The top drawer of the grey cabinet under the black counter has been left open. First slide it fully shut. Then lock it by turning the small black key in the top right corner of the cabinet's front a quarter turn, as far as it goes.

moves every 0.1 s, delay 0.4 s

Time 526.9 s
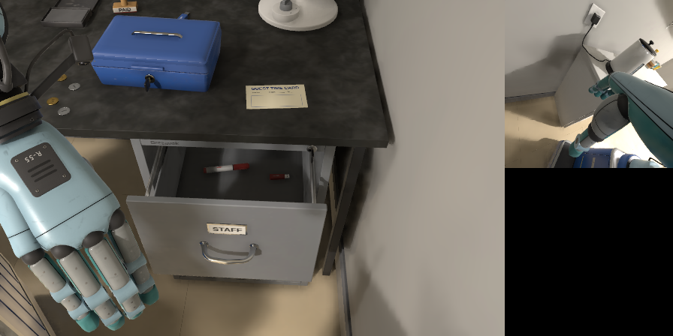C549 R458606306501600499566498425114t518487647i525624648m505625649r485625645l467623622e373500250

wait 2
Ri501500500r500488501l500497501
Ri502500500m502500500r500451492l502474508
Ri503500500r502430465l507437495
Rm502500500r503439437l509427462
Rr503470444l505453445
Rm501500500l502485454
Rr500500491l500500483
Ri500499500r500500497l501501493
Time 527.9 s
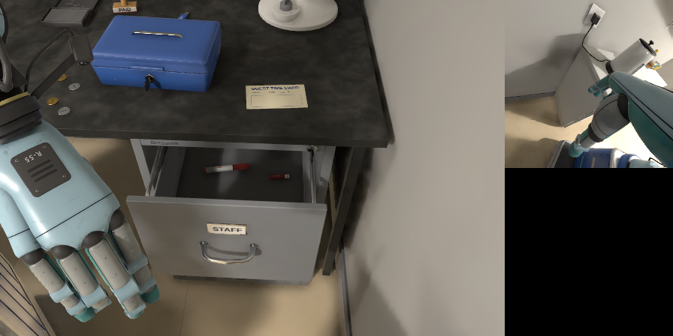C549 R458606306501600499566498425114t518487647i527624649m506625649r485577636l469594630e373500250

R500501500t500503501i500494501m500496500
R501502501501500501500t500507501i500491501m500493500
R503505503502500503500t500510501i500489500m500490500
R506507505503499505500t500511500i500489500m500489500
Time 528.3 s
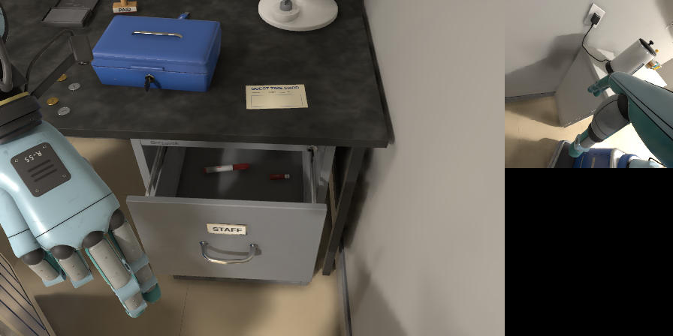C549 R458606306501600499566498425114t518487647i528624649m508625649r488548580l474546574e373500250

R509510507505499507500t500511500i500490500m500489500
R511514509507498509500t500511500i500490500m500489500
R514519510509498512500t500511500i500489500m500489500
R516523512512498514500t500511500i500489500m500489500
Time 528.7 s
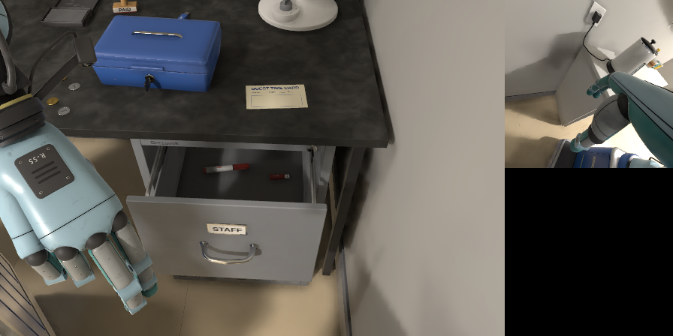C549 R459607306499600500566501425097t518497648i528611649m507614649r488547579l475547571e374500251

R519525514514497514500t500511500i500489500m500489500
R521528516517497514500t500510500i500489500m500489500
R521529517519497513500t500510500i500489500m500489500
R521530517520498513500t500509500i500489500m500489500
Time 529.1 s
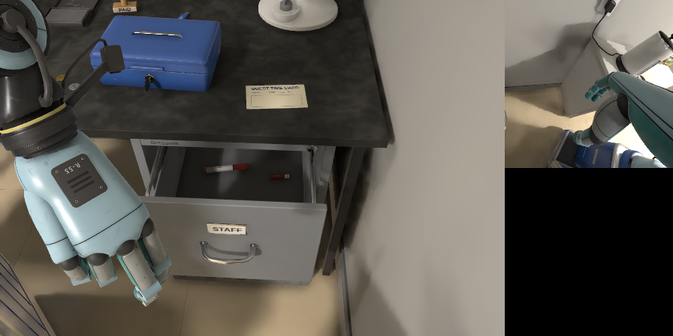C549 R461612309489599507567513427074t518509648i528599649m507602649r488547579l475547571e377500253

R520531516521498512500t500510500i500495500m500489500
R521531516522498510500t500509500i500496500m500495500
R521531516523499508500t500504500m500496500
R521531516524499507500t500500499i500499500m500499500
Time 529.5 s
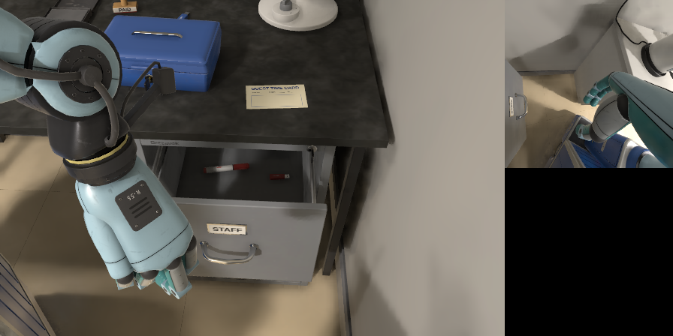C549 R467621315472593524565536434048t518521648i528586649m507589649r488547579l475547571e386502257

R520532515524500505500t500504499i500497499m500496499r500501499
R520533515524501504500t500502500i500499500m500499500r500501500
R519532516524502502500t500503500i500498500m500499500
R519533516524503501500t500506499i500497499m500497499r500500497l500500498
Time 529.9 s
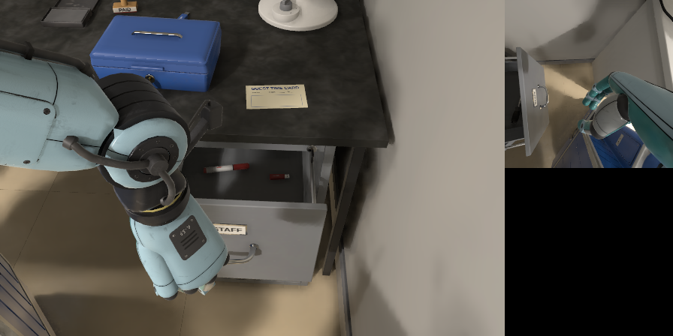C549 R473630322461581544561558446033t518530648i528580649m507581649r488547579l475547571e396505260

R518532516524504499500t500499500i500501500m500501500r500499500l500499500
R518533516523505498500t500499500r500500501
R518533516523506497500r500500502
R518532517522507496500
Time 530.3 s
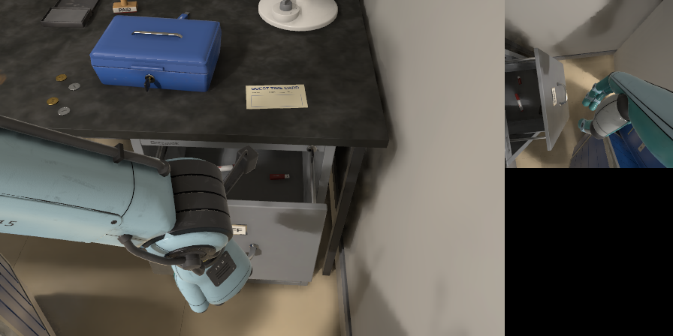C549 R479640328457565563557573463028t518532648i528578649m507579649r488548579l475547571e407510262

R517532517520508495500
R516531517519509494500
R516531517518509494500
R517531518517510493500
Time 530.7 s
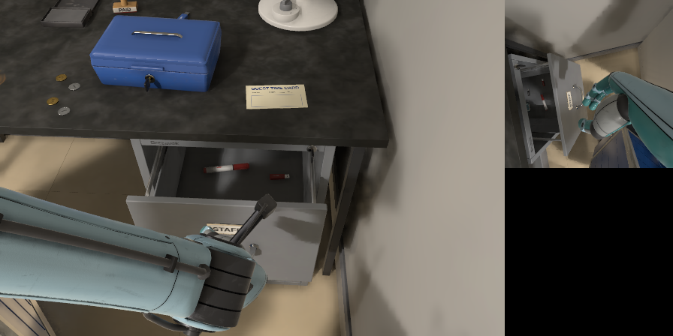C549 R484649334461547579557580480029t518532648i528580649m507579649r488548579l474546571e418518263

R517532519515510493500
R516533519514511493500
R515532519512511493500
R514530518511511493500
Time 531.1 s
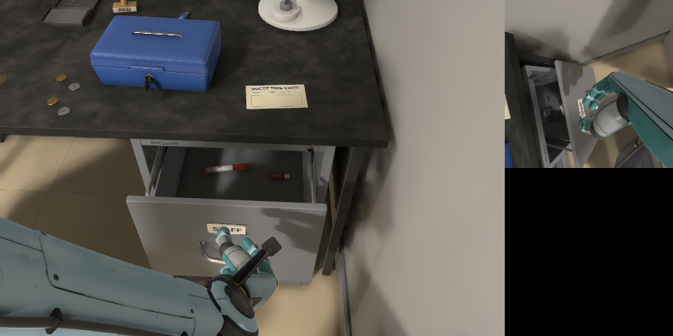C549 R490658340470532590560579492029t518532648i528580649m507579649r488548579l474546571e425530264

R513527517509511494500
R512525516507510495500
R510521514505509496500
R508518511504507497500
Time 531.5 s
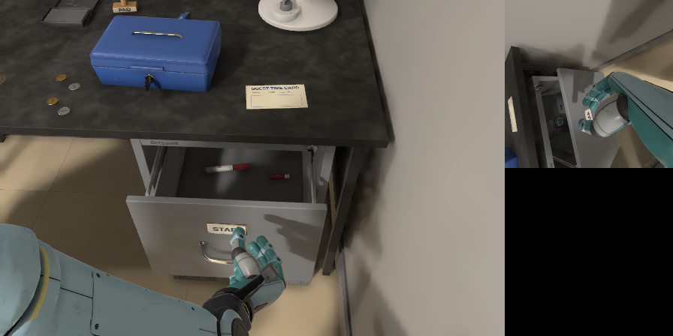C549 R496668347481520596566575497029t518532648i528580649m507579649r488548579l474546571e430543267

R505514509503506497500
R504509507
R502505504
hold
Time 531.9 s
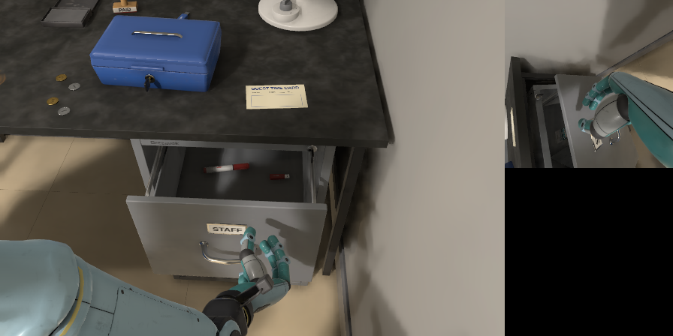C549 R501675351492513599569572496029t518532648i528580649m507579649r488548579l474546571e433554271

hold
hold
R500500501
R501500506
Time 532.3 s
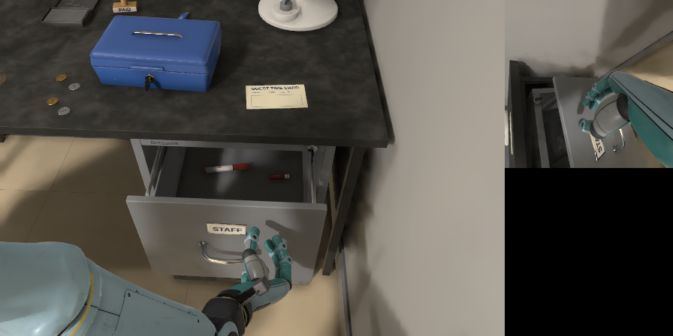C549 R503678353496511599571571495029t518532648i528580649m507579649r488548579l474546571e433559273

R501500512
R501500517
R500500520
R500500520
R501499519
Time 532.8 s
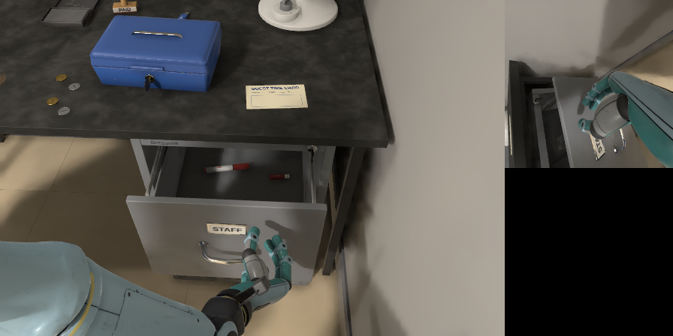C549 R503678354496511599571571495029t518532648i528580649m507579649r488548579l474546571e433560274

R500499516
R500500513
R501500513
R501500513
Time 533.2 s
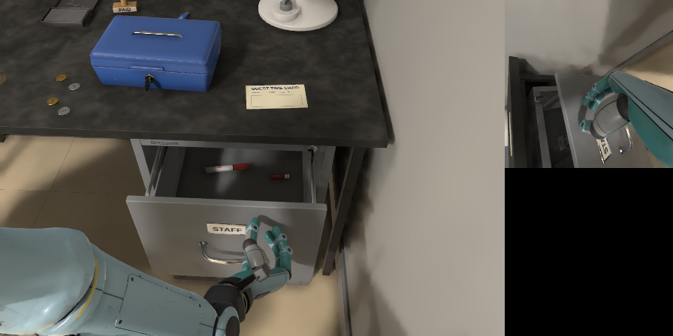C549 R503679360496511599571571495029t518532648i528580649m507579649r488548579l474546571e433560277

R501500514
R500499516
R501499518
R501499520
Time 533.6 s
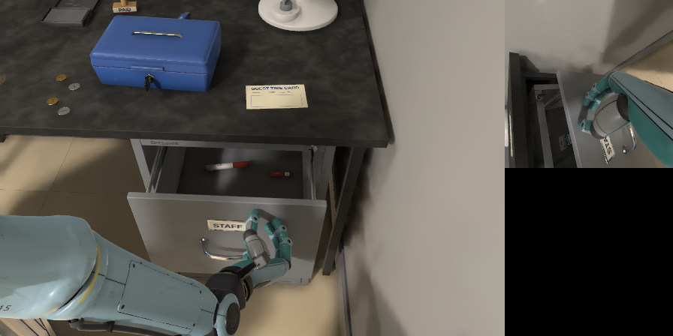C549 R503678364496511599571571495029t518532648i528580649m507579649r488548579l474546571e432561279

R502499522
R501499523i501500500
R501500524
R501499523
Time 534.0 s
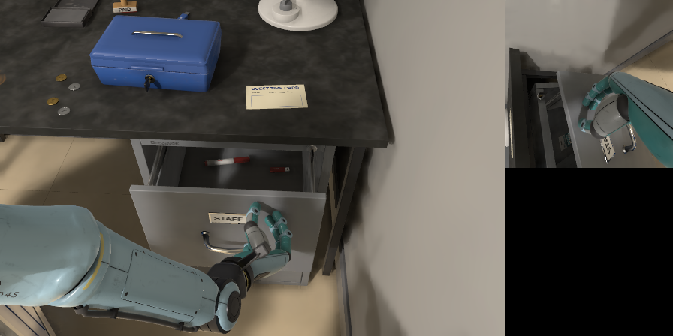C549 R503678369496511599571571495030t518532648i528580649m507579649r488548579l474546571e432562282

R501499524
R501499524
R501500524
R501500524
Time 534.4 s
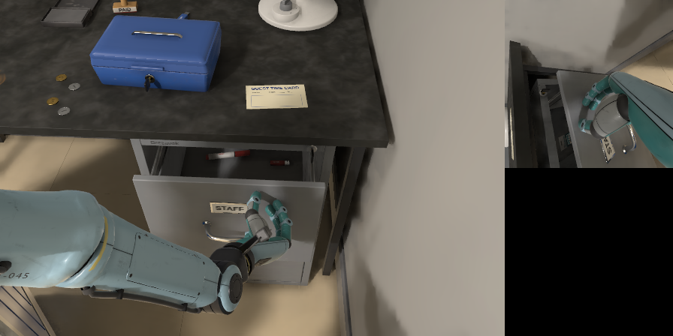C549 R504678377496511599571571495029t518532648i529579649m507579649r488548579l474546571e432564286

R501500523
R501500522i499500500
R501500521
R501501520
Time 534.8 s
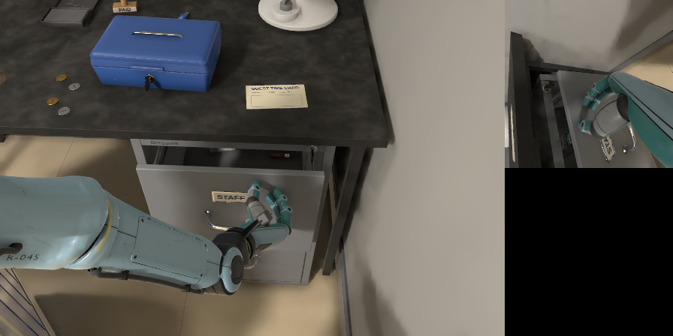C549 R504678383496511599571571495029t518532648i529580649m507579649r488548579l474546571e432565289

R501501519
R500501517
R500500516
R500500514
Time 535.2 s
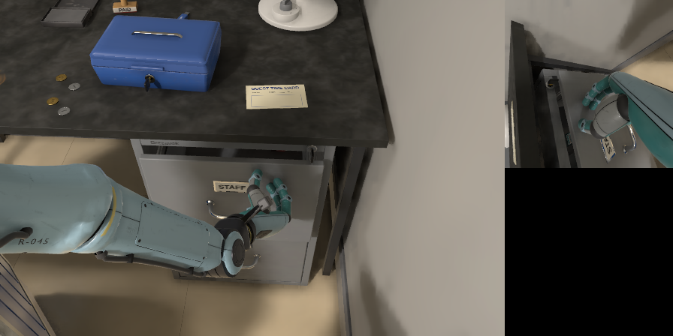C549 R504678390496511599571571495029t518532648i528579649m507579649r488548579l474546571e432567293

R500500512
R500500510
R500499510
R501499509
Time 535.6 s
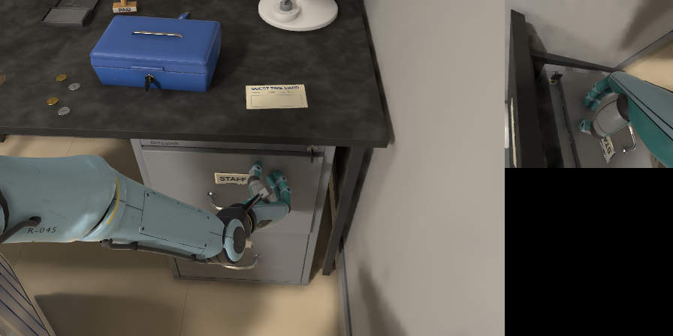C549 R505678396496511599571571495029t518532648i528579649m507579649r488548579l474546571e431569296

R500498509501500500500
R500498510i501502501
R499498511
R499498512i501504502
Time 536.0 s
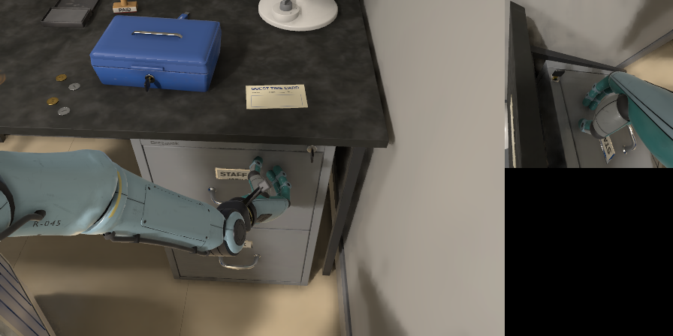C549 R505679399496511599571571494029t518532648i528579649m507579649r488548579l474546571e431570298

Rt500500501i501505502
Ri501506502
Ri502507502
Ri502507502
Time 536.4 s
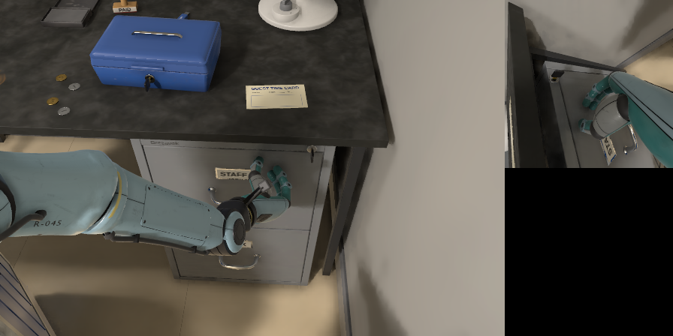C549 R505679399498511599570571494029t518532648i528577648m507579649r488548579l474546571e431570298

Rt499500500i502508502
hold
Ri502509503
R499496511i502510503
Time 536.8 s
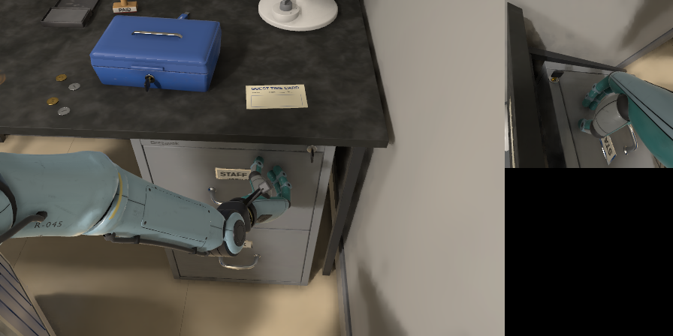C549 R505679399497511599570571494028t518532648i528576648m507579649r488548579l474546571e431571298

R499496508
R499496504i502511503
R500496499i501511503
R500496493500498498500i501511502
R502496487500498497500i501511502
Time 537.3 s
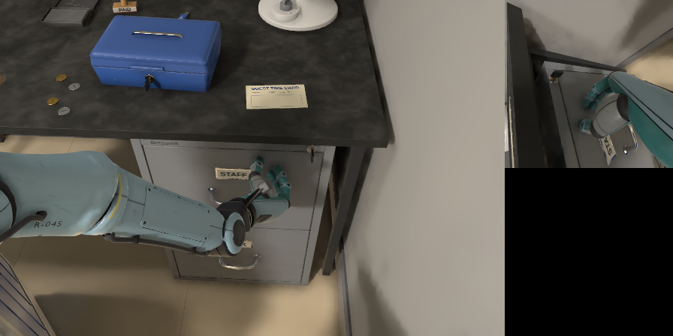C549 R505679399498511599570571494028t518532648i528577649m507579649r488548579l474546571e431570298

R503497481500499494500
R505497478500500491500i499495499
R507496479500500488500i499492498
R509494483500500486500i499492498
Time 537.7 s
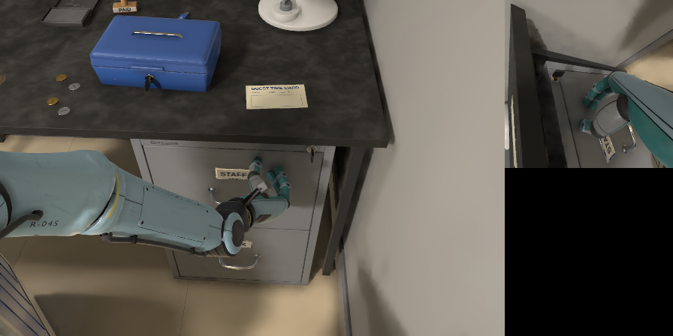C549 R505678398497511599571570494033t517532648i529585651m507579649r488548579l474546571e431570297

R510495485500501484500
R511494487500501483500
R511494490500501482500i500499500
R512493492500501482500
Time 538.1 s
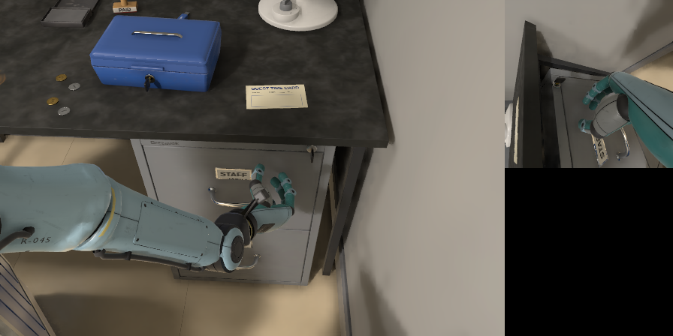C549 R507677392498511599578563495031t517532648i528582650m507579649r488548579l474546571e430569294

R514492493500501481500
R516491493500501481500
R517490494500500481500
R518490495500500482500
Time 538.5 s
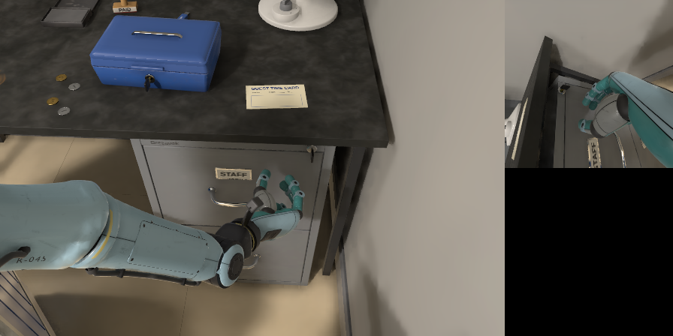C549 R510675388500512599588547494030t517532648i528580649m507579649r488548579l474546571e430572291

R519490497500500482500
R521490498501501483500
R521489499501501485500
R521489500501501487500
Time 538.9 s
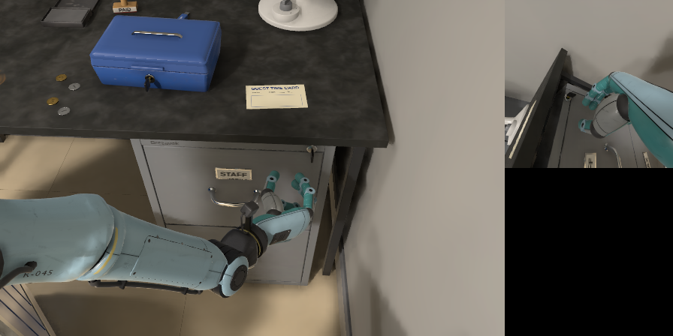C549 R515672386503512599596528494030t517532648i528580649m507579649r488548579l474546571e430576289

R518490500500500489500
R516490500500500492500
R512493500500500494500
R509495500
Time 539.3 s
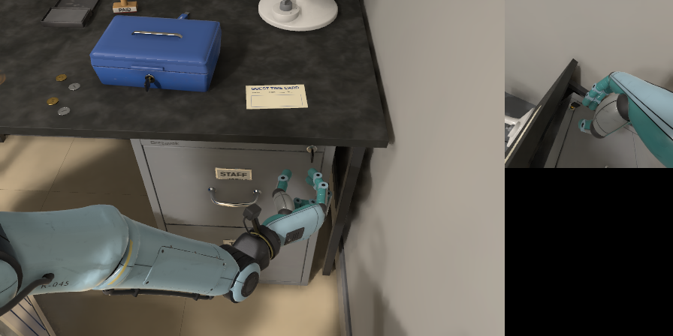C549 R522669385505511599599510494030t517532648i528580649m507579649r488548579l474546571e433580289

R505497500
hold
hold
hold
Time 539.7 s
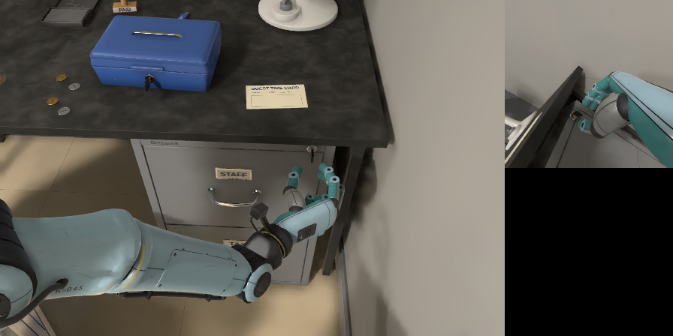C549 R527666385506511599600501494030t517532648i528580649m507579649r488548579l474546571e435583288

R500500503t501504500i500496500m500497500
R500500506t501504499i500498499m500499499
R500500510t501514496i499493498m500494498r500500498l501501498
R500500512t500502500i500498500m500498500r500501500l501501500
R500500514t500503499i500498500m500499500r500500499
R500499516t501510498i499495499m500495499r500500498l500500498
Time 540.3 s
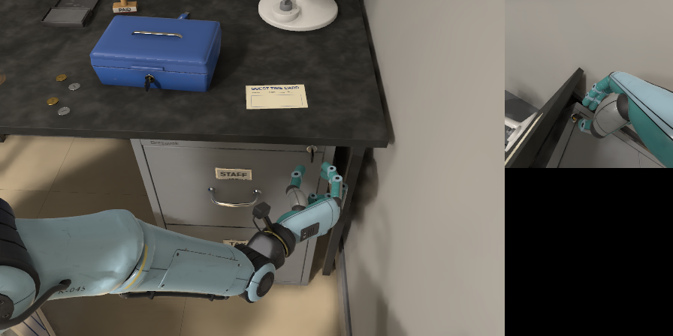C549 R528666385506510599600500494029t517532648i528579649m507579649r488548579l474546571e435583288

R500498516t500497501i500500501m500499501r500500501l500500501
R500499515t500503500i500498500m500498500r500500499l500500499
R500500513t499491502i501503501m500502501r500500502l500500502
R500500510
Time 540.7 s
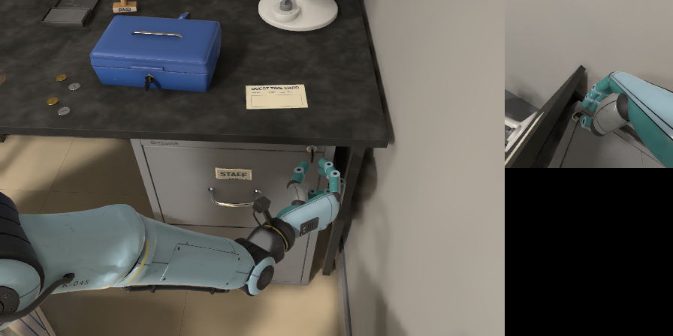C549 R528666389506510599600500494018t518539647i528575649m507575648r488548578l475547570e435584290

R500499508
R500499506t500498501m500501501
hold
R500500503
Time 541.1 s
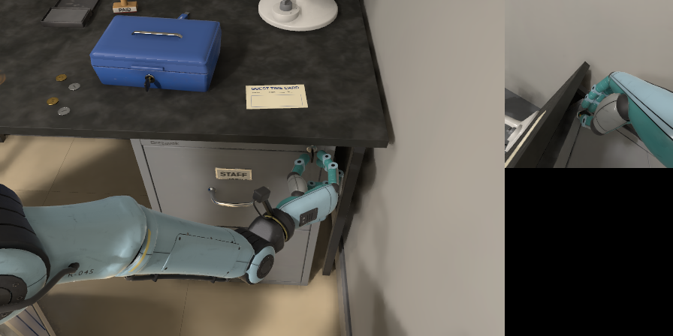C549 R528666394506510599600500494013t518542647i528573649m507573648r488548578l475547570e435585293

R500500501
hold
hold
Rt500503500i500499500m500498500
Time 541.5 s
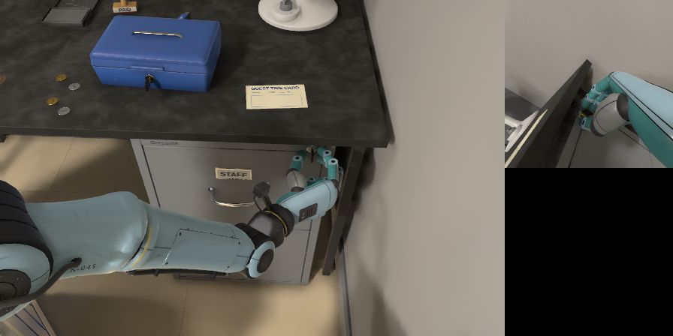C549 R528666396506510599600500494020t518536648i528574649m507575649r488548579l474547571e435585294

Rt500506500i500495500m500494500
hold
Rt500506500i500495500m500494500
Rt500505500i500495500m500494500
Rt500505500i500495500m500494500
Rt500505500i500495500m500494500
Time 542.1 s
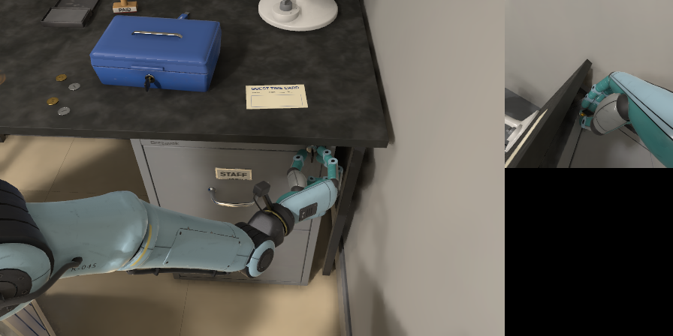C549 R528666396506510599600500494016t518539648i528573649m507573649r488548579l474547571e435586294

Rt500501500i500494500m500499499
Rt501510496i499496498m500494496r500500499l501500499
Rt502520492i498492496m499490494r500500496l501500497
Rt503528488i496488494m499486493
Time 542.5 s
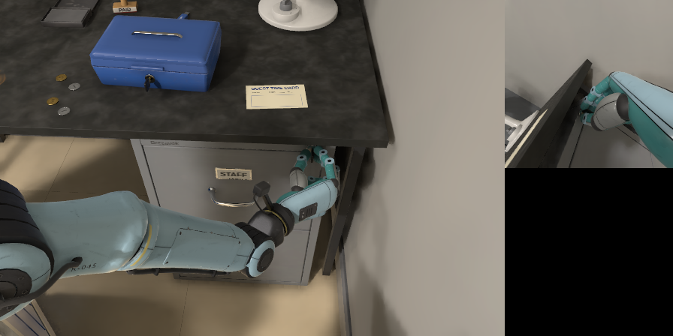C549 R528666396506510599600500494003t518545648i528567649m507566650r488548579l474547571e435586294

Rt503526489r500500496l501500497
Rr500500497l501501497
Rr500500497
Rr500500497l500500497
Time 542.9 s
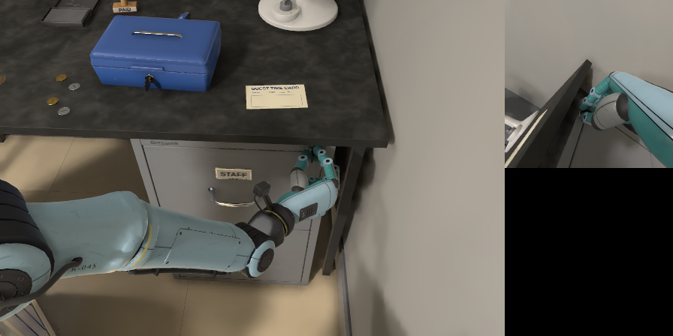C549 R528666396506510599600500494000t518547648i529565649m508565649r488548578l475547570e435586294

Ri498488495r500501497l500500497
hold
Rr500501497l500501497
hold
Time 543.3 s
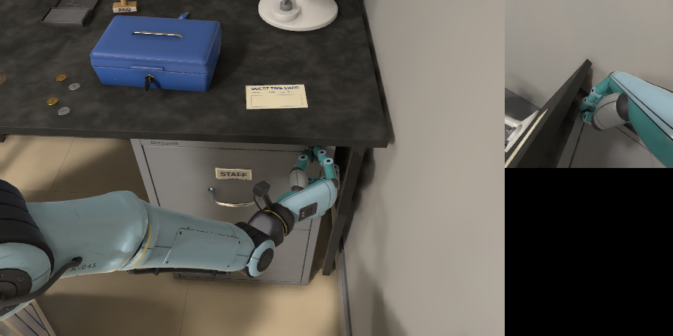C549 R528666396506510599600500494000t518548648i527565649m509565649r488548573l475548566e435586294

Rr499501497
Rl500501499
hold
Rr500502499l500501499
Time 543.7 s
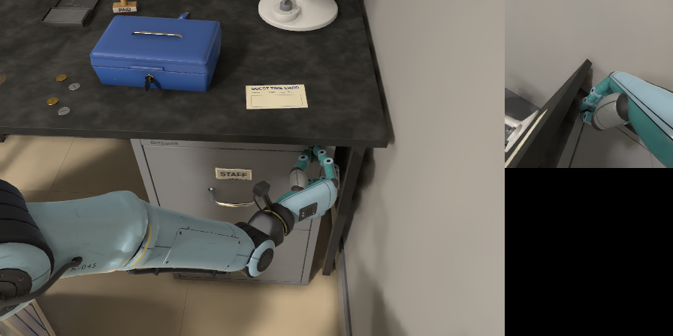C549 R528666396506510599600500494000t518548648i528565649m509565649r489549570l475548563e435586294

hold
R500500499500500502500
R500500499500500504500
R500500499501500507500
R500500499501500510500
R501500499501500511500
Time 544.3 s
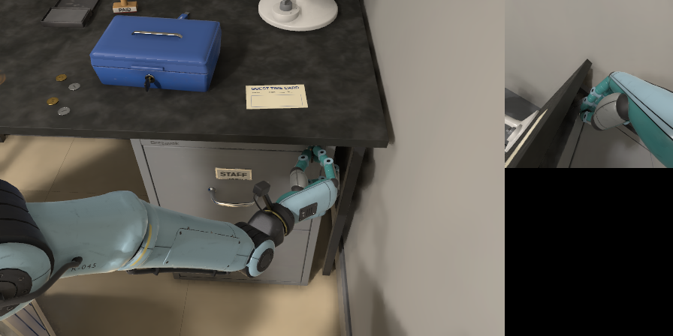C549 R528666396506510599600500494000t518548648i528565649m509565649r488551567l474550560e435586294

R501500499500500512500
R501499499500500513500
R501499499500500513500
R501500499500500512500
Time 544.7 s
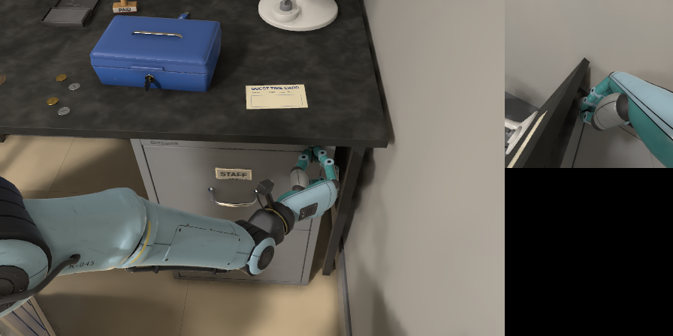C549 R528666396506510599599508494000t518548648i528565649m509565649r488551567l474550560e435584294

R501500499500500510500
R500500499500500508500
R500500499501500506500
hold
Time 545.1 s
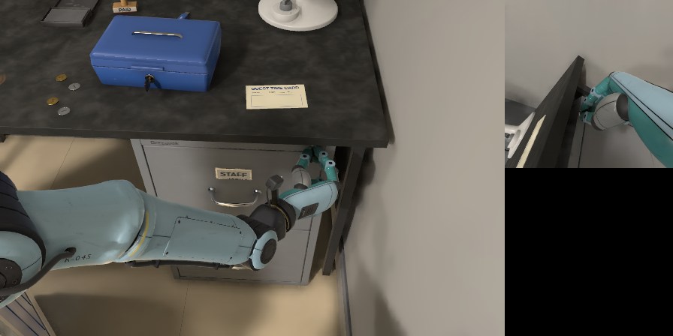C549 R528666396504510599597522494000t518547648i528564649m509564649r488551567l474550560e435581294

hold
hold
hold
R500500499500500502500
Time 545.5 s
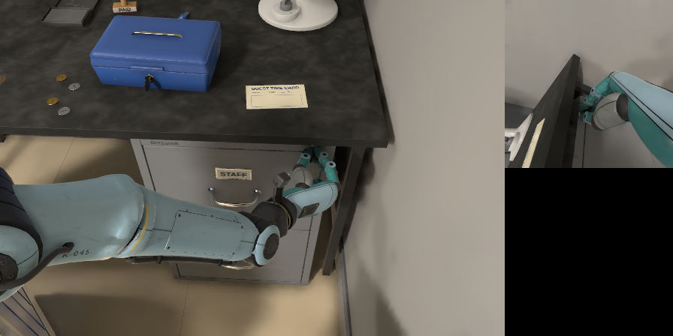C549 R528666396503510599595530494000t518547648i528565649m509564649r488551567l474550560e436578294

R500500499500500504500
R500500499500500507500
R500500499500500510500
R500500499500500512500
R500500499501500514500
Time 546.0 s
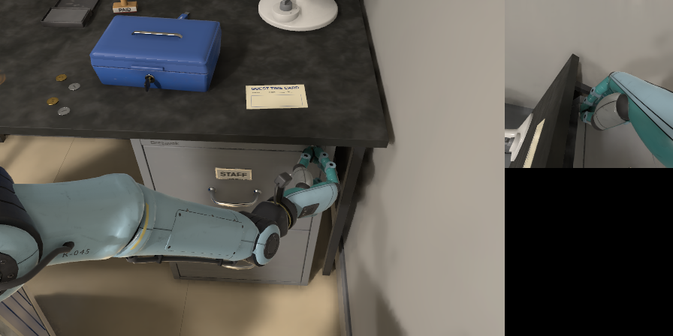C549 R528666396503510599595532494000t518547648i528565649m509564649r488551567l474550560e436578294

R500500499501500515500
R500500499501500516500
R501500499500500516500
R501500499500499516500
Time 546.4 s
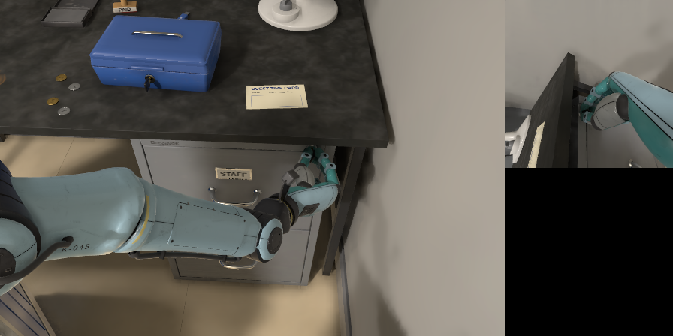C549 R528666396502510599591542494000t518547648i528565649m509565649r488551567l474550560e436576294

R500500499500499516500
R500500499501500516500
R500501499501500516500
R500501499501500516500
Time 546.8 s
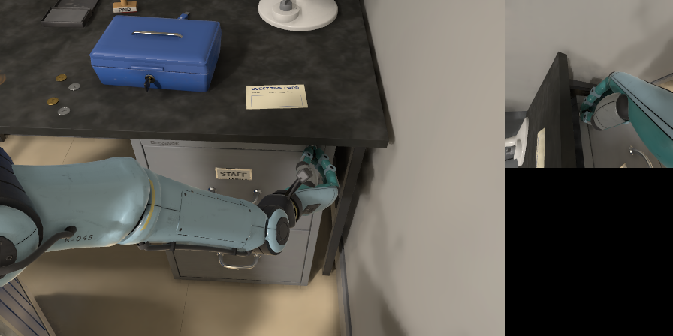C549 R528666396501509600582557494000t518547648i528564649m509564649r488551567l474550560e438572294

R501501499501499516500
R500500499500499516500i498489496
R500500499500500515500
R500500499500500515500
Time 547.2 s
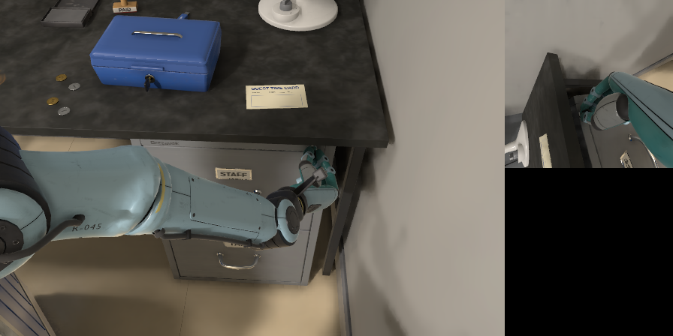C549 R528666396499508600571570495000t518547648i528565649m509564649r488551567l474550560e441568295

R500501499501500516500
R500501499501499516500
R500501499501499516500
R500500499501499516500
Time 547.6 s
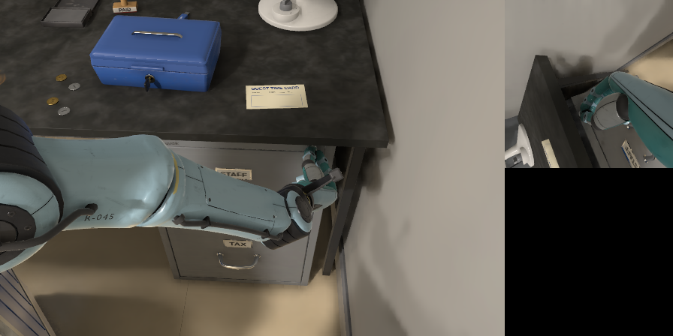C549 R528666396498507600558582495000t518547648i528565649m509565649r488551567l474550560e445564295

R500500499501500516500
R500500499501500516500
R500500499501500516500
R500500499501499515500
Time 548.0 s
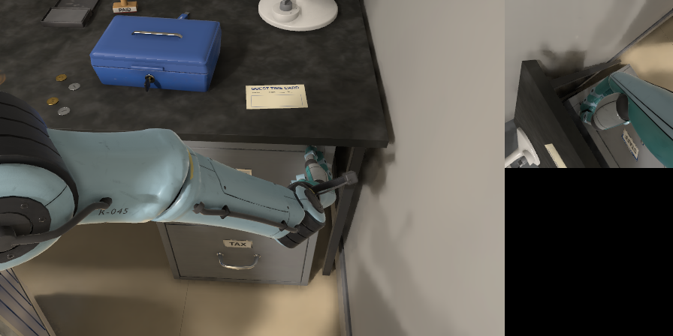C549 R529666396497506600543590496000t518547648i528564649m509564649r488551567l474550560e448563296

R500500499501499514500
R500500499501499514500
R500500499501500513500
R500500499501500513500
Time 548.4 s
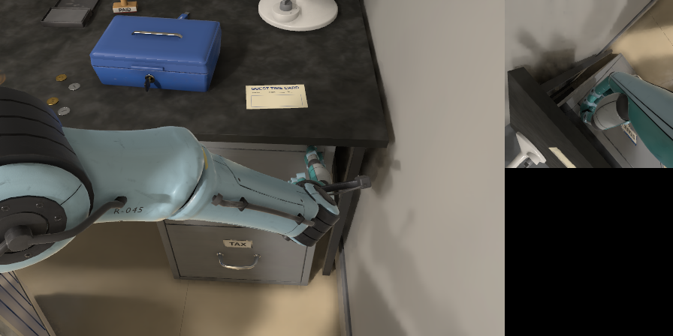C549 R529666396496504600524597497000t518547648i528564649m509565649r488551567l474550560e452563296

R500500499501500512500
R500500499500499510500
R499500499500499509500
R499500499501499508500
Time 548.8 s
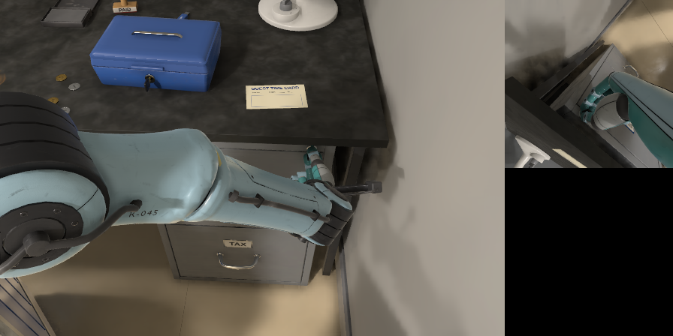C549 R529666396495503600511599498000t518547648i528564649m509565649r488551567l474550560e454564295

R500500499501500507500
R500500499501500506500
hold
hold
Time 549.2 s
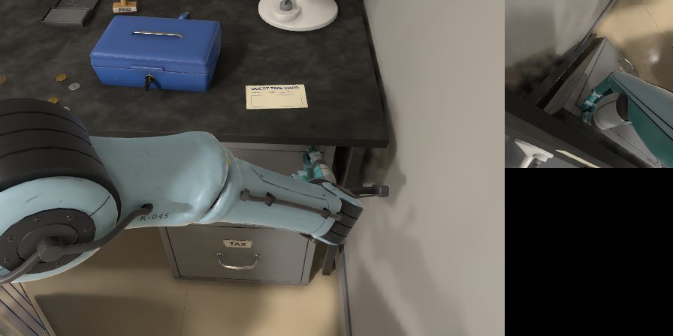C549 R528666396495502600500600498000t518547648i528564649m509564649r488551567l474550560e456565295

hold
hold
R500500499500500502500
R500500499501500504500t504526489i498491496m497486493
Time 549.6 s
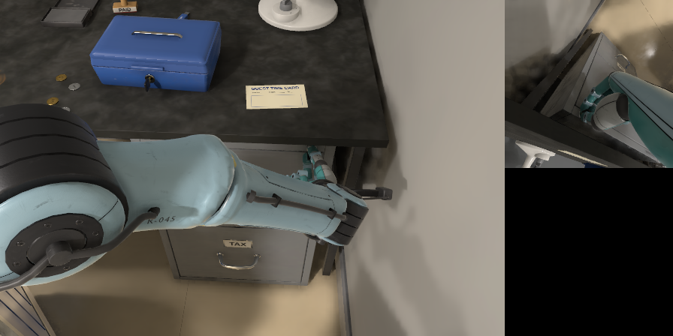C549 R529666396495501600494600498000t518547648i528564649m509565649r488551567l474550560e457566295

R500500499501500506500
R499501499501500506500
R499500499501499506500m500487494
R499500499501499506500
R500500499500499505500
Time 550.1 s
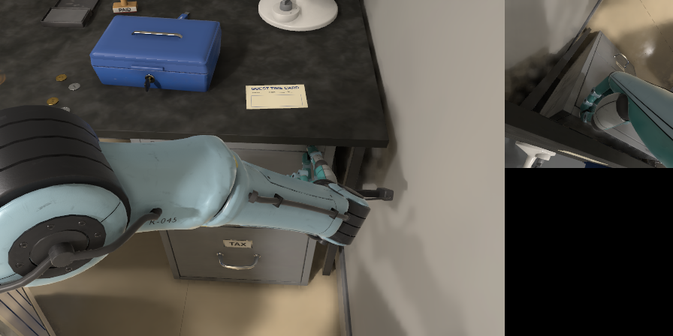C549 R529666396495501600491600499000t517547648i528564649m507565650r488551567l474550560e457567295

R500500500500500503500
hold
hold
hold
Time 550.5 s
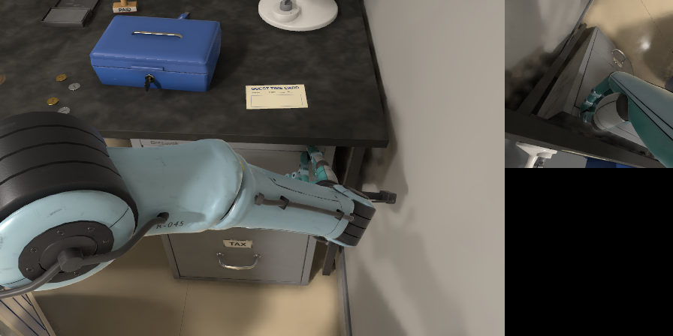C549 R528666396494500600484599499000t518547648i528563648m506565650r488551567l474550560e459568295

Rt502513496i499496499m501493497
Rt501500500i500499500m500499500
Rt500499500i500501500m500501500
R500500500
Rt500501499i500502499m500501499
Rt500500499i500502500m500501500
Rt500496499i500505500m499505499r500500501l500500501
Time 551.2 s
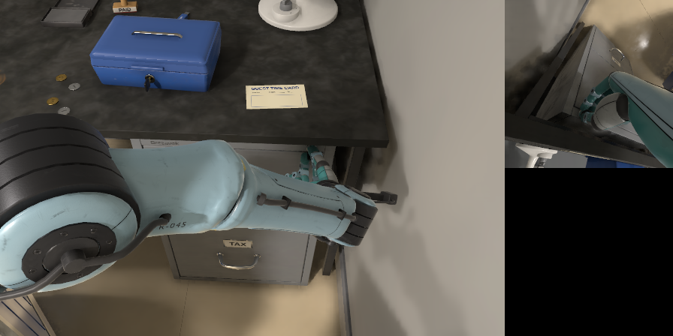C549 R528667396495500600483598499001t517546648i528563649m507566650r488551567l474550560e459569295

Rt501492500i500509501m500508500r500497504l500499502
Rt501489500i500510501m501509499r500498508l501498506
Rt501493501r500500505l501498504
Rt500497500r500500503l501498507
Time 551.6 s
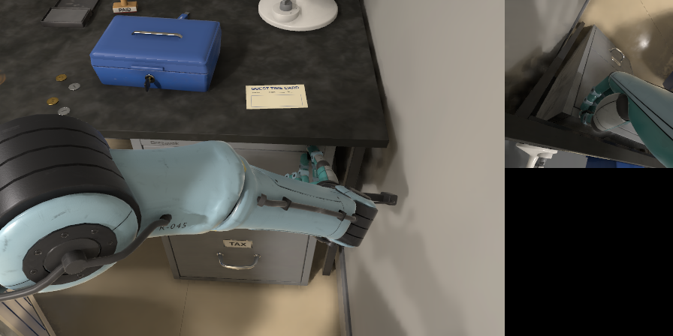C549 R529667396495500600483598499004t517544648i528565648m506567650r488551567l474550560e459569295

Rm501500500r500500502
Rt500501500l500499505
Rr500500502
Rr500500502
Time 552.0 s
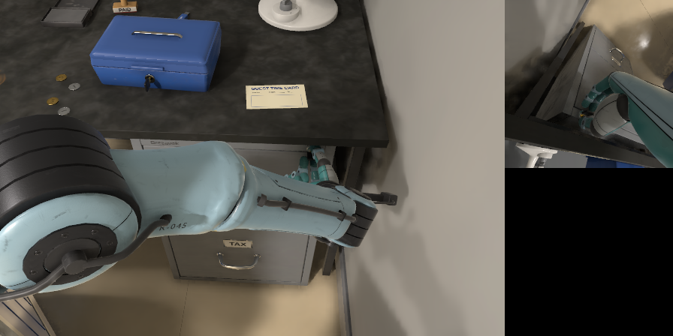C549 R529667396495500600483598499024t518534648i528575649m507576649r488549573l474548565e459569295

Rr500500502
R500499499r500500502
R500499498r500499502
R500499495
R499499493
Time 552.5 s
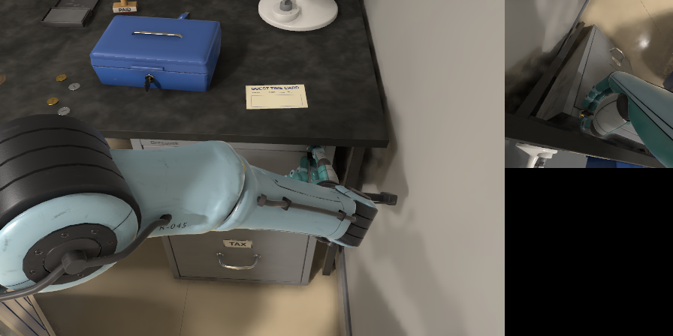C549 R529667396495500600483598499024t518535648i528576649m508576649r488549577l474546571e459569295

R499499489
R499500486
R499500482
R499501479
R498500477
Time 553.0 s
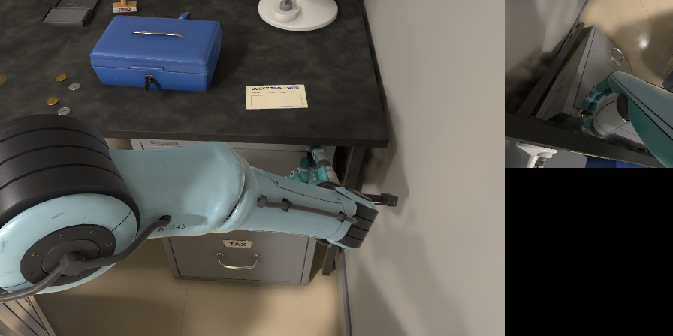C549 R528666395495500600483598499024t518535648i528576649m508576649r488548578l474546571e459568294

R498500475
R497500478
R498500485
hold
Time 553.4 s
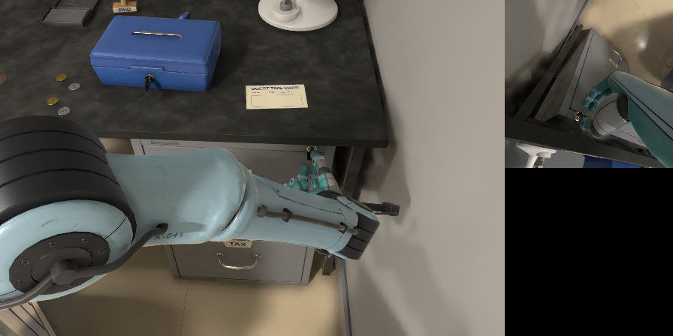C549 R528667389495500600483598499024t518535648i528576649m508576649r488548578l474546571e459566291

hold
hold
hold
R500500496t500497500i500503500m500503500
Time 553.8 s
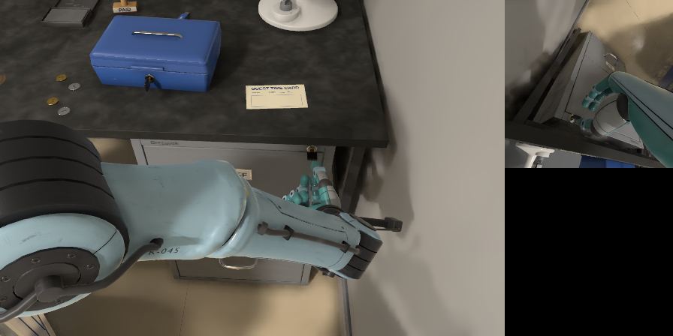C549 R528666383495500600483598499024t518535648i528576649m508576649r488548578l474546571e459564288

R500500493t500494500i500507500m500507500
R500500488t500490500i500510500m500510500
R499500486t500489500i500511500m500511500
R499500484t500488500i500511500m500511500
R499499482t500489500i500511500m500511500
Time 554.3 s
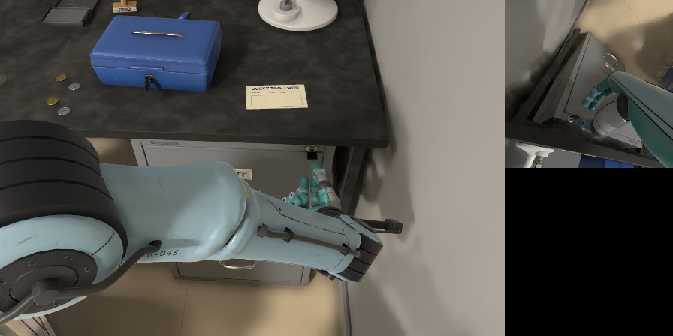C549 R527667382495500600483598499026t518534648i528577649m508578649r488548578l474546571e459563288

R499499482t500488500i500511500m500511500
R499499482t500488500i500511500m500511500
R499500482t500488500i500511500m500511500
R500500482t500489500i500511500m500511500
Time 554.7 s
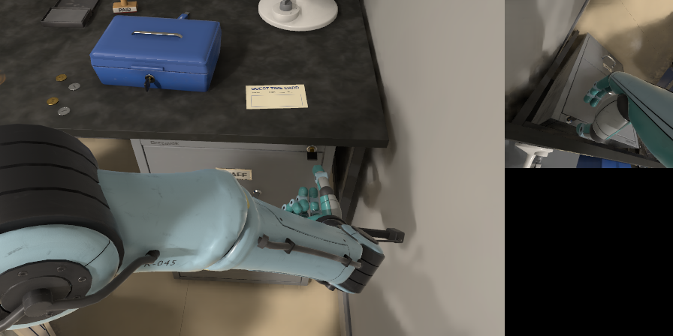C549 R527667377495500600483598499053t518521648i528591649m508591649r488548578l474546571e459562286

R500500481t500489500i500511500m500511500
R499499481t500489500i500511500m500511500
R499499482t500489500i500511500m500511500
R499499483t500490499m500511500
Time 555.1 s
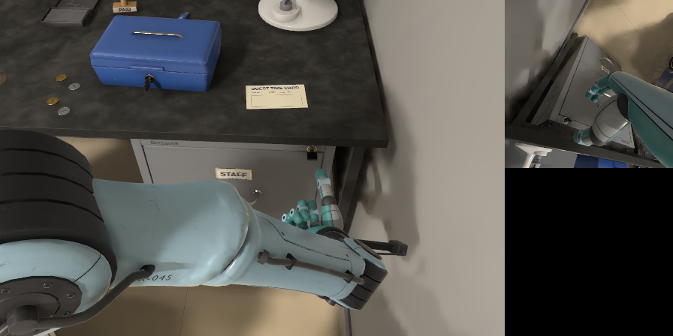C549 R527666372495500600483598499081t518506648i528605650m508605649r488548578l474546571e460561282

R499500484i500506499
R499501485
R499501487
R499500489
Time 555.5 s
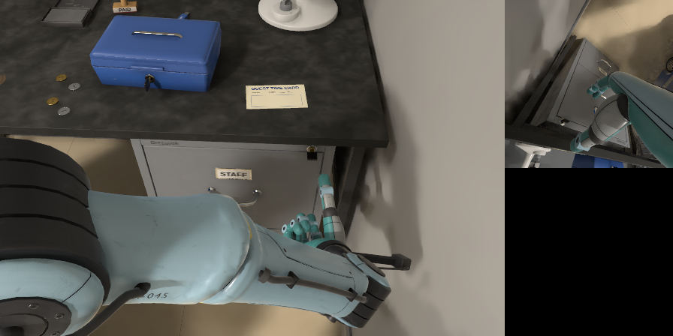C549 R527666365495500600483598499112t518491648i528621649m508621649r488548578l474546571e460559278

R500499491
R500499493
R500499495
hold
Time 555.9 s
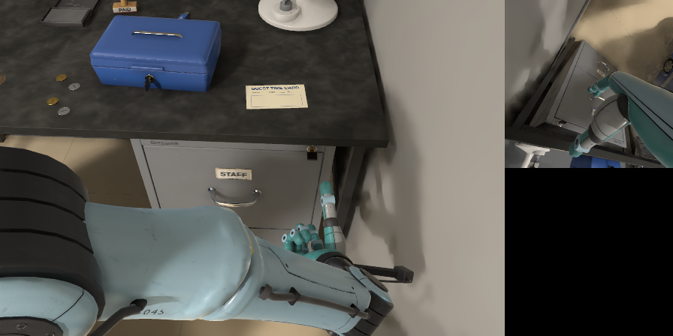C549 R527667361495500600483598499114t518488647i528624649m508625649r488548578l474546571e460558277

hold
hold
hold
hold
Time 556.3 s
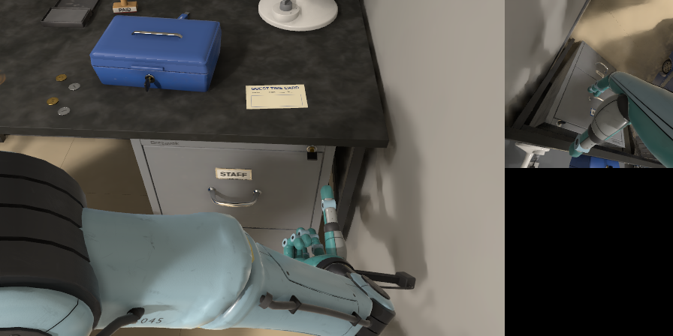C549 R527666359495500600483598499114t518488647i528624649m508625649r488548578l474546571e460558275

hold
R500500500
hold
hold
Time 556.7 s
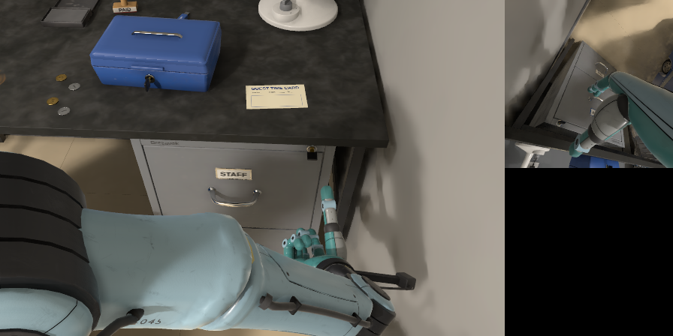C549 R527666359495500600483598499114t518488647i528624649m508625649r488548578l474546571e460557275

hold
hold
hold
hold
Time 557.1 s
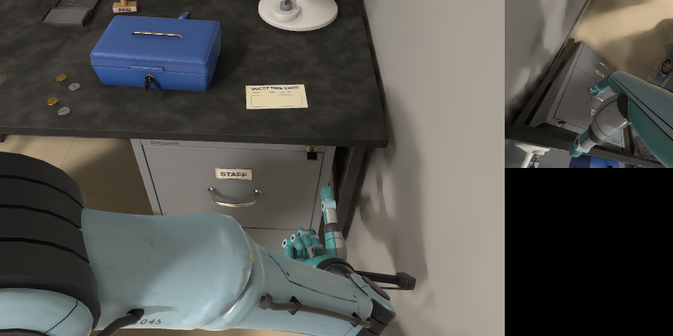C549 R527666359495500600483598499114t518488647i528624649m508625649r488548578l474546571e460557275

done
